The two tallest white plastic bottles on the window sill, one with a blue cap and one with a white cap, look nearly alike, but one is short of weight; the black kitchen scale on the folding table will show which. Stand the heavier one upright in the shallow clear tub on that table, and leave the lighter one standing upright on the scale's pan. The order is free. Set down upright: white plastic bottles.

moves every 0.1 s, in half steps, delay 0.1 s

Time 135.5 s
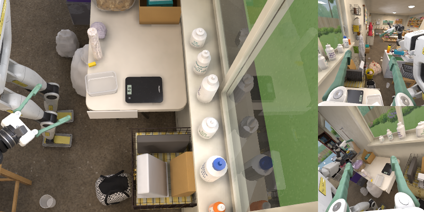C568 R429742350559526576566538435124e343784273 L459739470507512401401511495124e406780576

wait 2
R502498499
R507498497502502499500
R511496495504502500500
R515494490504502500500e510506502
R519492489506504499500e514506502
R523490487508506498500e510506502
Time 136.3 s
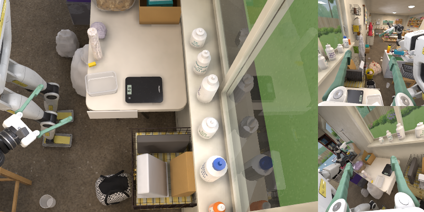C568 R432741348561523576565540436124e345784273 L459738470507512401401511495124e406779576

R528490484509506500500e514508502
R533486482511506499500e517508503
R537488480511508499500e517510503
R540490476512508501500e520510504
R545490474512510501500e524510504
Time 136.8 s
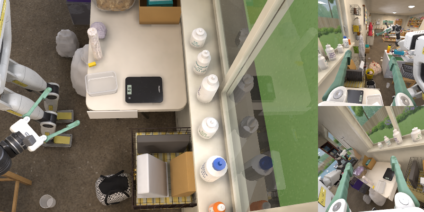C568 R441738344565517574561546436124e349786274 L459739470507512401401511495124e406780576

R549490472513510500500e522510505
R553496472514510502500e525512506
R557496471513512505500e529510506
R560498469513514505500e529510506
R565502469513514505500e532510507
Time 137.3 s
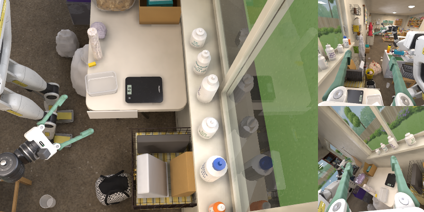C568 R455736336571510570554555437124e357788275 L459739470507512401401511495124e406779576

R569508469513514505500e533510509
R571510468514514506500e535508508
R574514469512514507500e537508509
R577520470511516508500e540506510
R577522472509516509500e540502510
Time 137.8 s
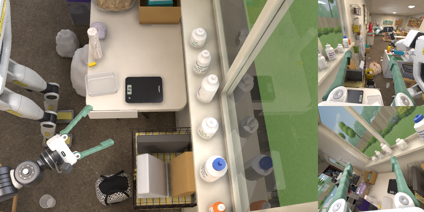C568 R475739328579506562543566438124e367790277 L459739470507512401401511495124e406779576

R579530475508516512500e541502511
R580532477505516511500e541500511
R581536479503516510500e541500511
R580542482501518511500e542500513
R577542485498518510500e544498514
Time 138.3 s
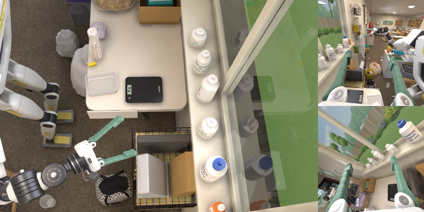C568 R497748322585512551527573437124e379789280 L459739470507512401401511495124e406780576

R575544490494516510500e544494514
R573548494492514511500e545494516
R572546497489514510500
R568548498485514510500
R564548500482514509500
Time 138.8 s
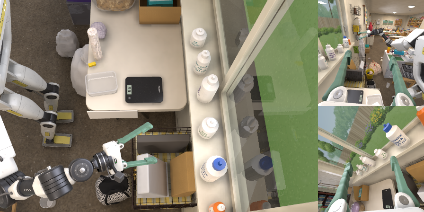C568 R517761320589524538512570429124e391787284 L459739470507512401401511495124e406780576

R559546503480512510500e542486518
R556542502477512509500e539480517
R551538500477512509500e539480517
R546536498477510509500e537480518
R543534497476510509500e536478516
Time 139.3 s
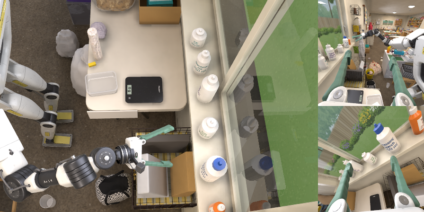C568 R531771320590536524500557418124e400783288 L459739470507512401401511495124e406779576

R539526494475510508500e535474517
R534526492475510508500e532476516
R530518488477510507500e529476515
R525518488477510507500e527476516
R523510487477508507500e525474515
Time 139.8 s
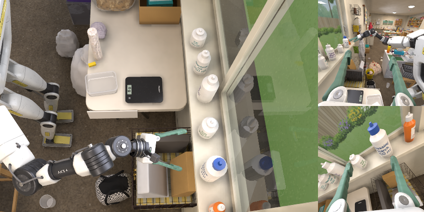C568 R542780318588547505487534407124e411775294 L459739470507512401401511495124e406780576

R521506483478508506500e524474513
R518508482480508505500e521478512
R515502484480508505500e519480511
R512498483482508504500e517478512
R508500485485506505500e514482511
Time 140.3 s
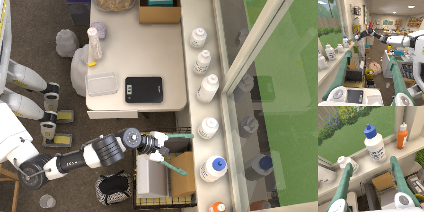C568 R547781314586551491480516403124e415770296 L459739470507512401401511495124e406780576

R508496485486506502500e511484508
R507500488487504504500e510486506
R506496488490504503500
R503496492492504502500
R502496495494502501500
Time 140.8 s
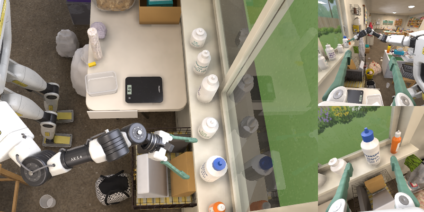C568 R549780310583552480475503403124e418766299 L459739470507512401401511495124e406780576

R500500496
hold
hold
hold
R518510496
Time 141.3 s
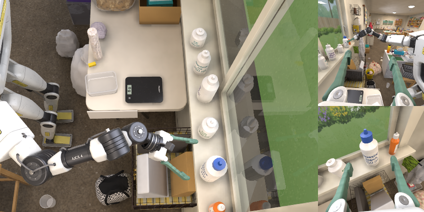C568 R550780309583551478474500403124e419765299 L459739470507512401401511495124e406780576

R537520493
R553526490
R563526488
R568522485
R566516486
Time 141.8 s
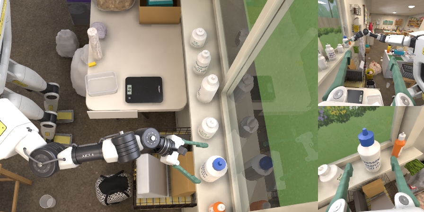C568 R562786306582552478474500403124e424765305 L459739470507512401401511495124e406780576

R559508485
R551504487
R540502490
R530502492
R517500494
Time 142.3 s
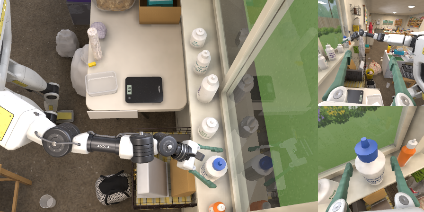C568 R577789303583552478474500403124e436756324 L459739470507512401401511495124e406779576

hold
hold
R499500498500502500460
R500500500500502500460
R501500502500500500460
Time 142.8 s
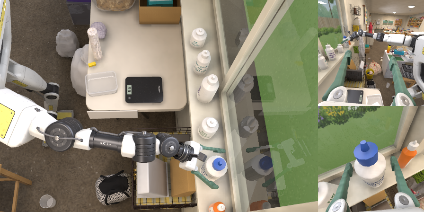C568 R577788303583552478474500404118e437755325 L459739470507512401401511495124e406780576

R500500500500500500460
R500500500500500500460
R500500500500500500469
hold
hold
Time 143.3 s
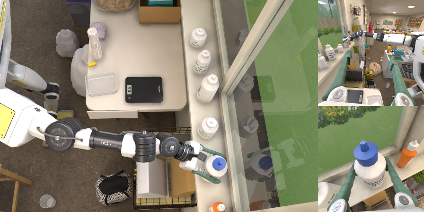C568 R577788303583552478474500404080e437755325 L459739470507512401401511495124e406780576

R500498500
R498488501
R498476501
R496458502
R493452503
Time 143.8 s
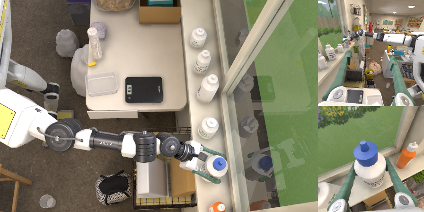C568 R577785302582552478474500404079e437754325 L459739470507512401401511495124e406779576

R493462503
hold
hold
hold
R479496503500498500500
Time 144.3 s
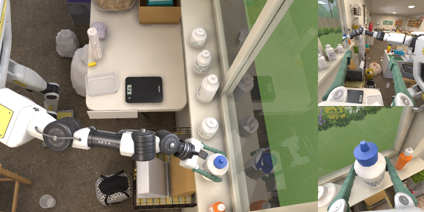C568 R577781303583552478474500404079e437752324 L459739470507512401401511495124e406780576

R457494507500496500500
R441492506500494500500
R434492510500492500500
R426498513500490500500
R421504525500490500500
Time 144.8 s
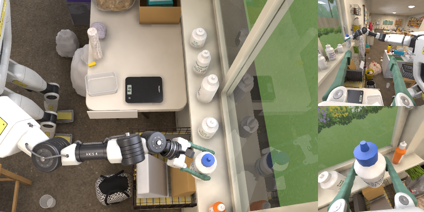C568 R562781305584551482479500402079e424761305 L459739470507512401401511495124e406780576

R417510535500488500500
R418520551501488502500
R425532565501488502500
R442542579500486500500
R457550587501486502500
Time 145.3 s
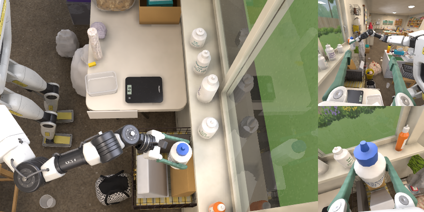C568 R543787317585551490488500401079e413768293 L459739470507512401401511495124e406780576

R473556591501488502500
R481556594500488500500
R481556595500486500500
R481554594500486500500
R480556592501488502500
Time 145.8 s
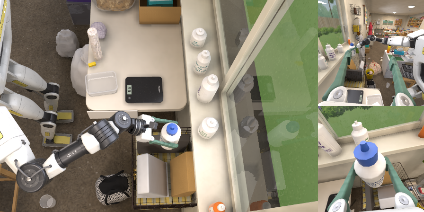C568 R536805345586551502502500400079e411779295 L459739470507512401401511495124e406779576

R480556592501488502500
R481556594500486500500
R480556592500486500500
R477556591500488500500
R476554589500488500500
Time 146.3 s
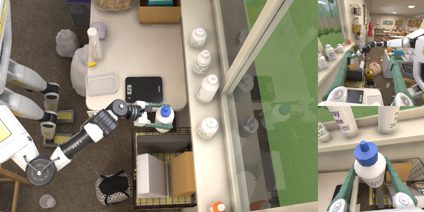C568 R531821370585551511513500401079e413788302 L459739470507512401401511495124e406779576

R477556591500486500500
R477556591500486500500
R476558589501488502500
R476558589501488502500
R474556590500486500500
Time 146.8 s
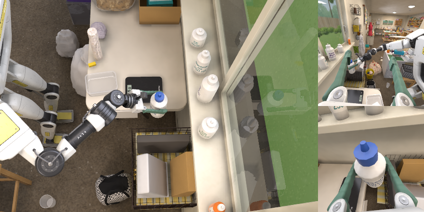C568 R525838394583552521525500403079e416798312 L459739470507512401401511495124e406779576

R473556591500486500500
R474556590500488500500
R474556588500488500500
R474560588501488502500
R474560588501486502500
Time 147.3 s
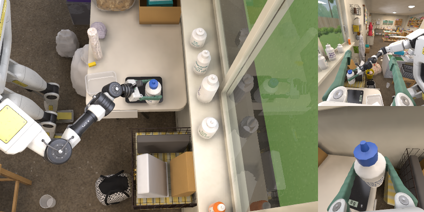C568 R520853416580551530535500406079e418805322 L459739470507512401401511495124e406779576

R474558584500488500500
R475556577500488500500
R478554566500490500500
R483548553500492500500
R485542538501492502500
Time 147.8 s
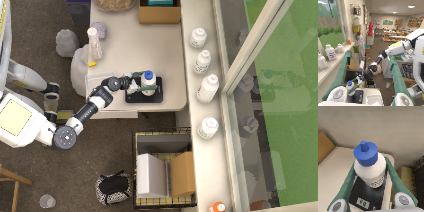C568 R513871438577551539545500411079e419813339 L459739470507512401401511495124e406779576

R492534524501494502500
R494520510498496501500
hold
hold
R499496498
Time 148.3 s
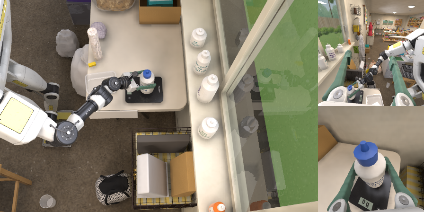C568 R512876441575551541548500412079e418815342 L459739470507512401401511495124e406779576

hold
R498510501
R498522501
R497530499
R499526498
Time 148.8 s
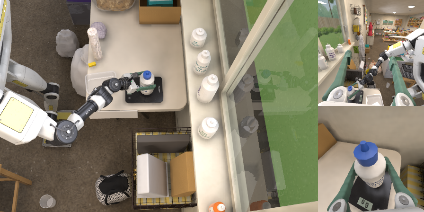C568 R513881441575551541548500412079e417816344 L459739470507512401401511495124e406780576

R497520499
R498516501500500500535
R498508501
hold
hold
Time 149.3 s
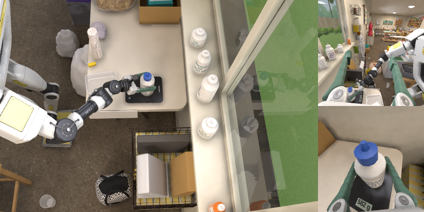C568 R512884441575551541548500412096e417818346 L459739470507512401401511495124e406779576

hold
hold
hold
hold
R500500500500500500460
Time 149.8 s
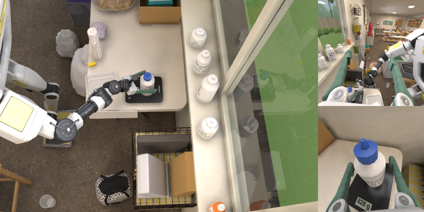C568 R512885441575551541548500412114e417818346 L459739470507512401401511495124e406780576

R502500499500500500460
R502500499500500500460
R500498500500500500460
R500498500500500500469
hold
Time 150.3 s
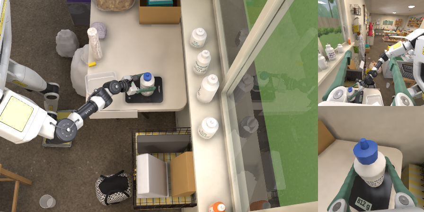C568 R512885441575551541548500412080e417818346 L459739470507512401401511495124e406780576

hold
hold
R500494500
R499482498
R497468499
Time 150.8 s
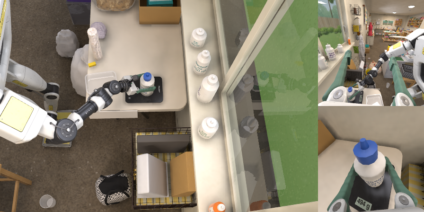C568 R512884441575552541548500412079e417818345 L459739470507512401401511495124e406780576

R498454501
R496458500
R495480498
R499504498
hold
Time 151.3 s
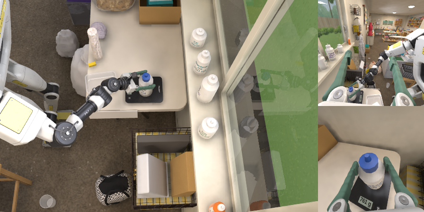C568 R512877441575551541548500412081e418815342 L459739470507512401401511495124e406780576

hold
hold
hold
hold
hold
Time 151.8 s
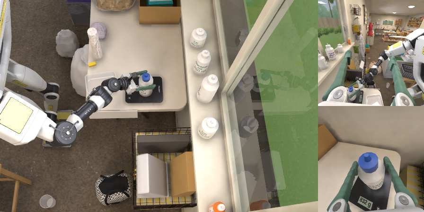C568 R512877441575551541548500412081e418815342 L459739470507512401401511495124e406780576

hold
R500500500500500500525
hold
hold
hold
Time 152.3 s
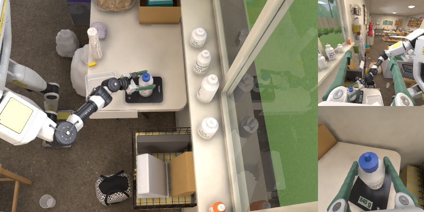C568 R512877441575551541548500412093e418815342 L459739470507512401401511495124e406780576

hold
hold
R502506499
R503524501
R503534501
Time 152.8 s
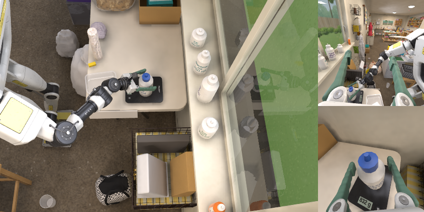C568 R512878441575551541548500412104e418816343 L459739470507512401401511495124e406779576

R501532502
R501522502
R501512502
hold
hold
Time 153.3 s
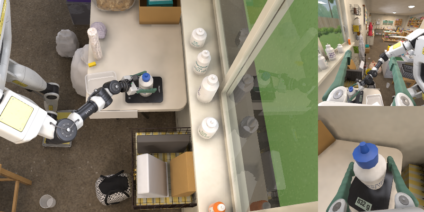C568 R512885441575551541548500412104e417818346 L459739470507512401401511495124e406779576

R500500500500500500460
R500500500500500500460
R500500500500500500460
hold
R500500500500500500464
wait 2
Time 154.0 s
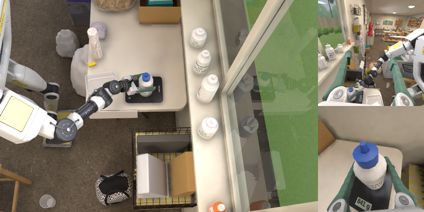C568 R512885441575551541548500412081e417818346 L459739470507512401401511495124e406780576

hold
R499494498
R499482498
R499468498
R500454500
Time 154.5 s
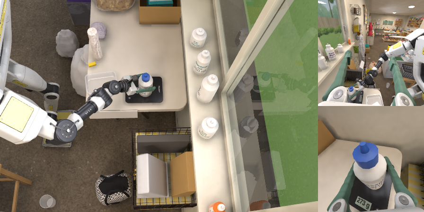C568 R512882441575551541548500412080e417817344 L459739470507512401401511495124e406780576

R496458500
hold
R498490501
hold
hold
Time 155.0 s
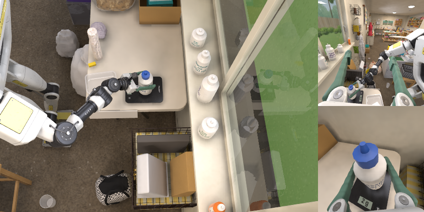C568 R512877441575551541548500412080e418815342 L459739470507512401401511495124e406780576

hold
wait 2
R498496501499502503500
hold
R498496501500500500500
hold
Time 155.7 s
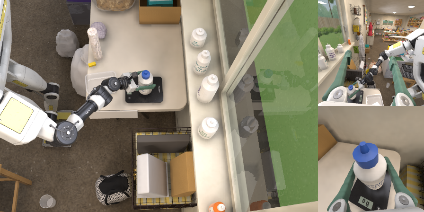C568 R512877441575552541548500412080e418815342 L459739470507512401401511495124e406779576

R495496498
R481490502500498500500
R461484507500494500500
R441478511500490500500
R428474512501490502500
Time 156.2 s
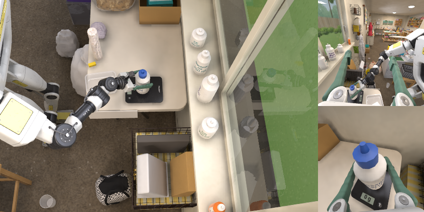C568 R506875442574551543550500414080e417815340 L459739470507512401401511495124e406780576

R416474514501488502500
R406474516500486500500
R400476517500484500500
R398476518500484500500e484498468
R397480516500484500500e484500472
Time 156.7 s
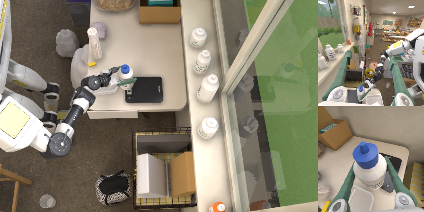C568 R479868446567552553562500421080e412815328 L459739470507512401401511495124e406780576

R396486514500486500500e480506476
R400494513501486502500
R405498510501486502500
R416502509500488500500
R429504510500490500500
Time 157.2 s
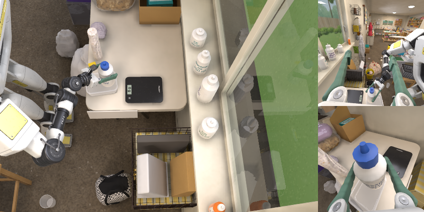C568 R453867449560552561571500430080e405818323 L459739470507512401401511495124e406780576

R448510507500492500500
R464514504500494500500
R479512501
hold
R497496499498498501500
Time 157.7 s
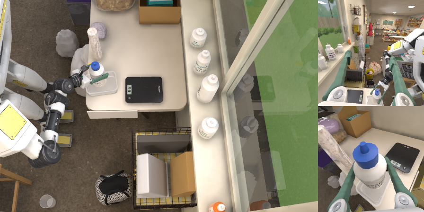C568 R445870450558551564574500433080e401821322 L459739470507512401401511495124e406780576

hold
hold
R504514503
R509534505
R508550503
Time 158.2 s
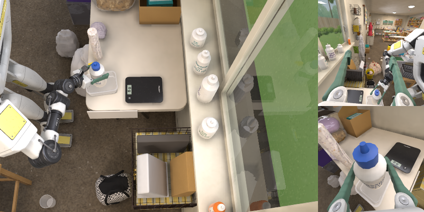C568 R446873451557552564575500433080e402821322 L459739470507512401401511495124e406780576

R503552501e494512516
R497550499e494512514
R496542497e493510512
R499530498e495508509
R500522500500500500534e497506508
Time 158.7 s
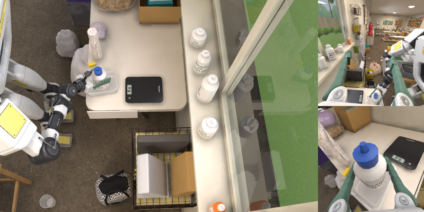C568 R447887451557551564575500433080e399825327 L459739470507512401401511495124e406779576

R497514499
R497502499
hold
hold
hold
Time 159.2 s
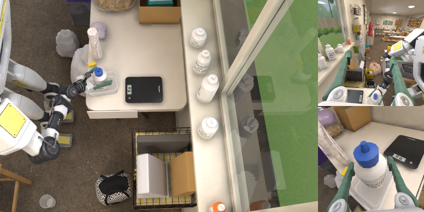C568 R446888451557551564575500433114e399825327 L459739470507512401401511495124e406780576

hold
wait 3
R501502497
hold
hold
hold
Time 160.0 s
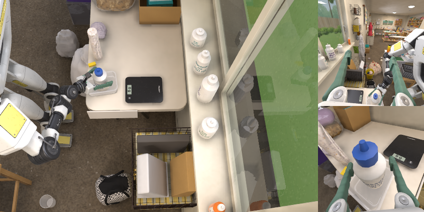C568 R447889451557551564575500433114e399825327 L459739470507512401401511495124e406780576

R486492485500498500500
R468484466500494500500
R453476449500490500500
R446470439500490500500
R454458427500490500500
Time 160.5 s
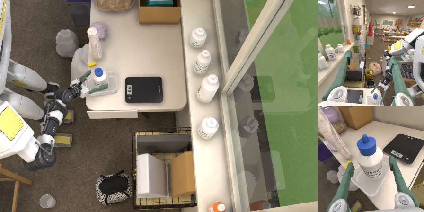C568 R438884440553552567578499438114e395820315 L459739470507512401401511495124e406780576

R473450420
R512440423502502499500
R548436433503508501500e505434442
R568436438501512502500e516434455
R575438439500514500500e512438461
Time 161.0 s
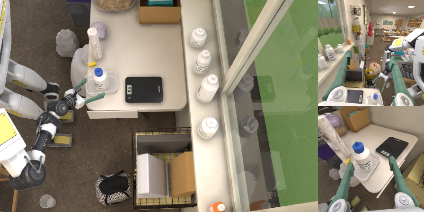C568 R443868420555552565576500435114e394804296 L459739470507512401401511495124e406780576

R574436442500514500500
R574436442500514500500
R575436444500514500500
R576436446500514500500
R578434449500514500500
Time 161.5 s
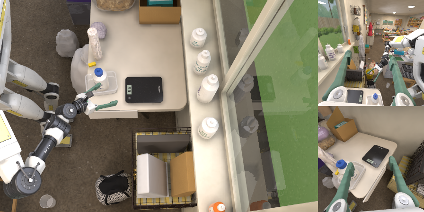C568 R463851405564552558567500426114e395788287 L459739470507512401401511495124e406780576

R578434454500514500500
R580434459500514500500e521448492
R581432461498514501500
R584432466498514501500
R584432471500514500500
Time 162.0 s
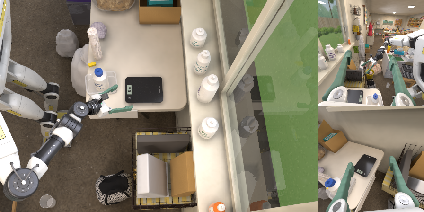C568 R485832394571552549557500418114e400775286 L459739470507512401401511495124e406780576

R583432474500516500500
R584430475498516501500
R584428477498514501500
R586428481500514500500e543460526
R585430483500514500500e546460531
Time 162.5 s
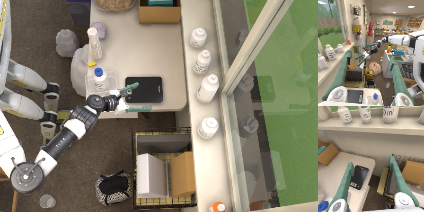C568 R508813387576551539545501411114e410765291 L459739470507512401401511495124e406780576

R585430483498516501500e546462536
R584430486498516501500
R586430490500514500500
R584432491500514500500
R581432492497514499500
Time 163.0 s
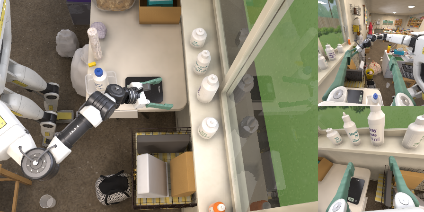C568 R532794384580552529533501406114e423756302 L459739470507512401401511495124e406780576

R573440494497514499500
R563448497500512500500
R550458498500510500500
R539468497499508498500
R523480498
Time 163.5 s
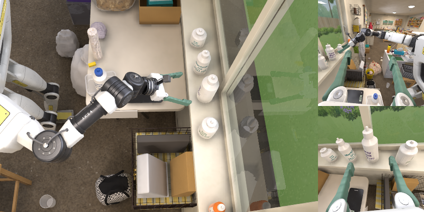C568 R548781383583552520524500403114e431749314 L459739470507512401401511495124e406779576

hold
hold
hold
R518510505
R539520512
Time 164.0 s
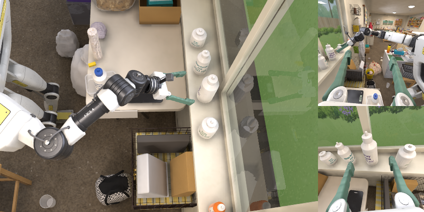C568 R550781383583552520523500403114e432749316 L459739470507512401401511495124e406779576

R557528517
R567528519
R571524519
R570516517
R565510515
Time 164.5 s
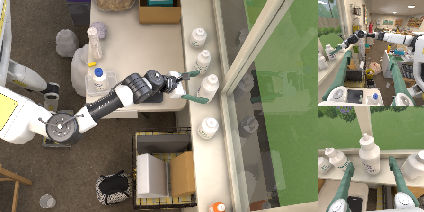C568 R568787388583552520523500403114e440751332 L459739470507512401401511495124e406779576

R555506513
R543504511
R532502507
R517502503
R504500500
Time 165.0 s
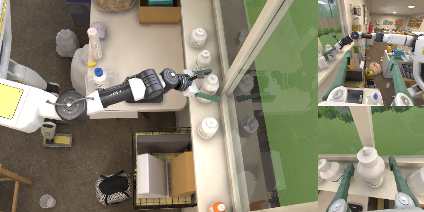C568 R578788391583552520523500403114e444750347 L459739470507512401401511495124e406779576

hold
R499500498500500500460
R500500500500500500460
R501500502500500500460
R500500500500500500460
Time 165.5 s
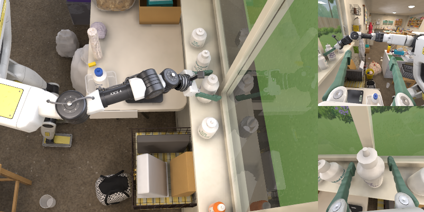C568 R578788391583552520523500403094e444750347 L459739470507512401401511495124e406779576

R500500500500500500460
R500500500500500500472
hold
hold
R500498500
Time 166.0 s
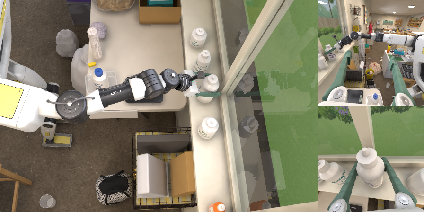C568 R578788391583552520523500403069e444750347 L459739470507512401401511495124e406779576

R498488501
R498474501
R497458499
R495454498
R493468499
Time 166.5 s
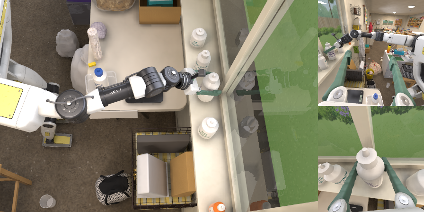C568 R578782390583552520523500403068e443746347 L459739470507512401401511495124e406779576

hold
hold
hold
R477496498
R451494495500498500500
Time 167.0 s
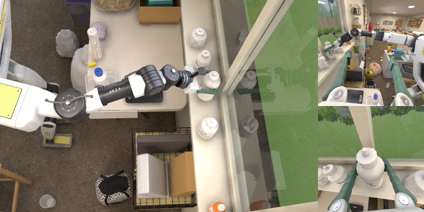C568 R576781390583552520523500403068e443746344 L459739470507512401401511495124e406779576

R431494491500496500500
R421496489501494502500
R410502492501494502500e467524414
R402508498501494502500e462528416
R400524508501492502500e464528429
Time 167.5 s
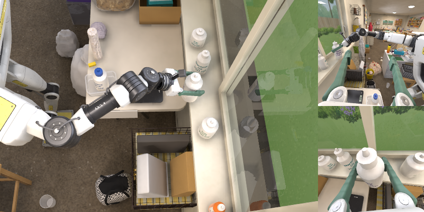C568 R554782388582552523527500404068e435751320 L459739470507512401401511495124e406780576

R404536517500492500500e466526443
R415560530498494501500e476534463
R432572544501494502500e486538480
R448584554501492502500
R461586558501492502500
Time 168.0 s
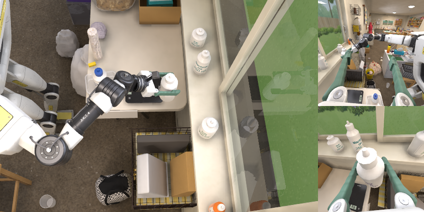C568 R534798397581552528533500406068e429761311 L459739470507512401401511495124e406780576

R468586558501492502500
R469588559500494500500
R470588557498494501500
R470588559500492500500
R472586558500492500500e503544530
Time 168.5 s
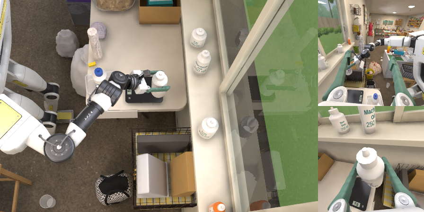C568 R527820411579552532538500408068e430772316 L459739470507512401401511495124e406779576

R470588557501494502500e505542533
R470586557501494502500e505544538
R470590559500494500500e502548541
R473586560500494500500e502546546
R472588558498492501500e501546548
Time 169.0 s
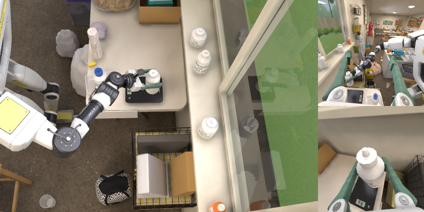C568 R519847429577552537544500410068e431788328 L459739470507512401401511495124e406779576

R471588554498492501500e499544549
R473584551500494500500e497544550
R479574543501494502500e496538546
R482568535e493534541
R489554523500496500500e493526532
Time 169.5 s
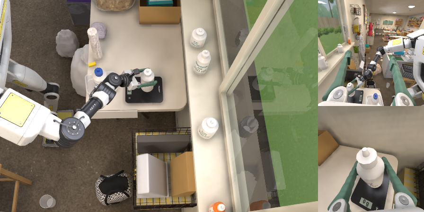C568 R513870441575552542548500413068e429799341 L459739470507512401401511495124e406779576

R491546513e494522525
R494528505
hold
hold
R498498501
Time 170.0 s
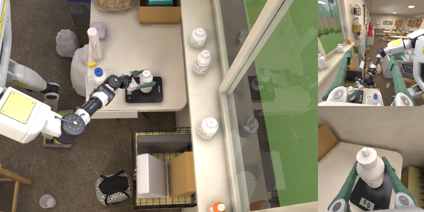C568 R512877443574552542549500413068e428802344 L459739470507512401401511495124e406779576

hold
R498512501
R497530499
R497536499
R500530500500500500537
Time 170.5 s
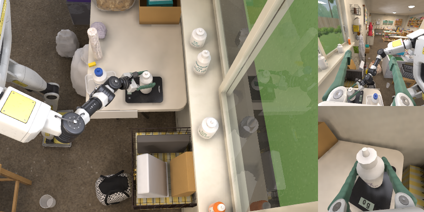C568 R512883443574552543550500413068e427805347 L459739470507512401401511495124e406779576

R500516500
R497506499
hold
hold
hold
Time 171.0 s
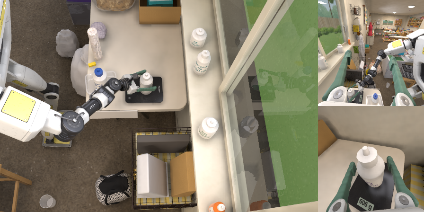C568 R512885443574552543550500413106e426806348 L459739470507512401401511495124e406779576

hold
hold
R484492490
R466486481
R452480470
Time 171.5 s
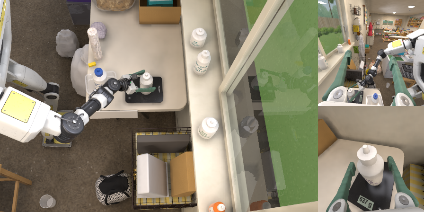C568 R508883441574552542550500413106e426806344 L459739470507512401401511495124e406779576

R442476466
R433470461
R427466459500498500500
R430462460
R437460461e485476441
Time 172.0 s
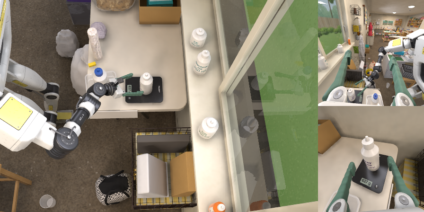C568 R490875431574552543550500414106e422802326 L459739470507512401401511495124e406779576

R447458468500498500500
R456460472
R464466480
R472474483500498500500
R485484492
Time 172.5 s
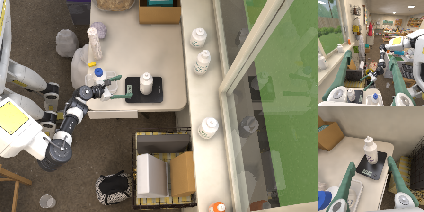C568 R478865424573552544551500414106e418797315 L459739470507512401401511495124e406779576

R496496497
hold
hold
hold
hold
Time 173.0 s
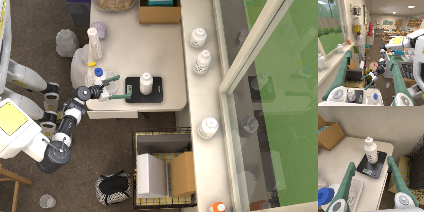C568 R478864423573552544552500414106e418796314 L459739470507512401401511495124e406779576

hold
hold
hold
hold
hold
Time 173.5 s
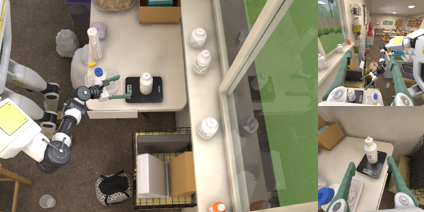C568 R478864423573552544552500414106e418796314 L459739470507512401401511495124e406779576

done
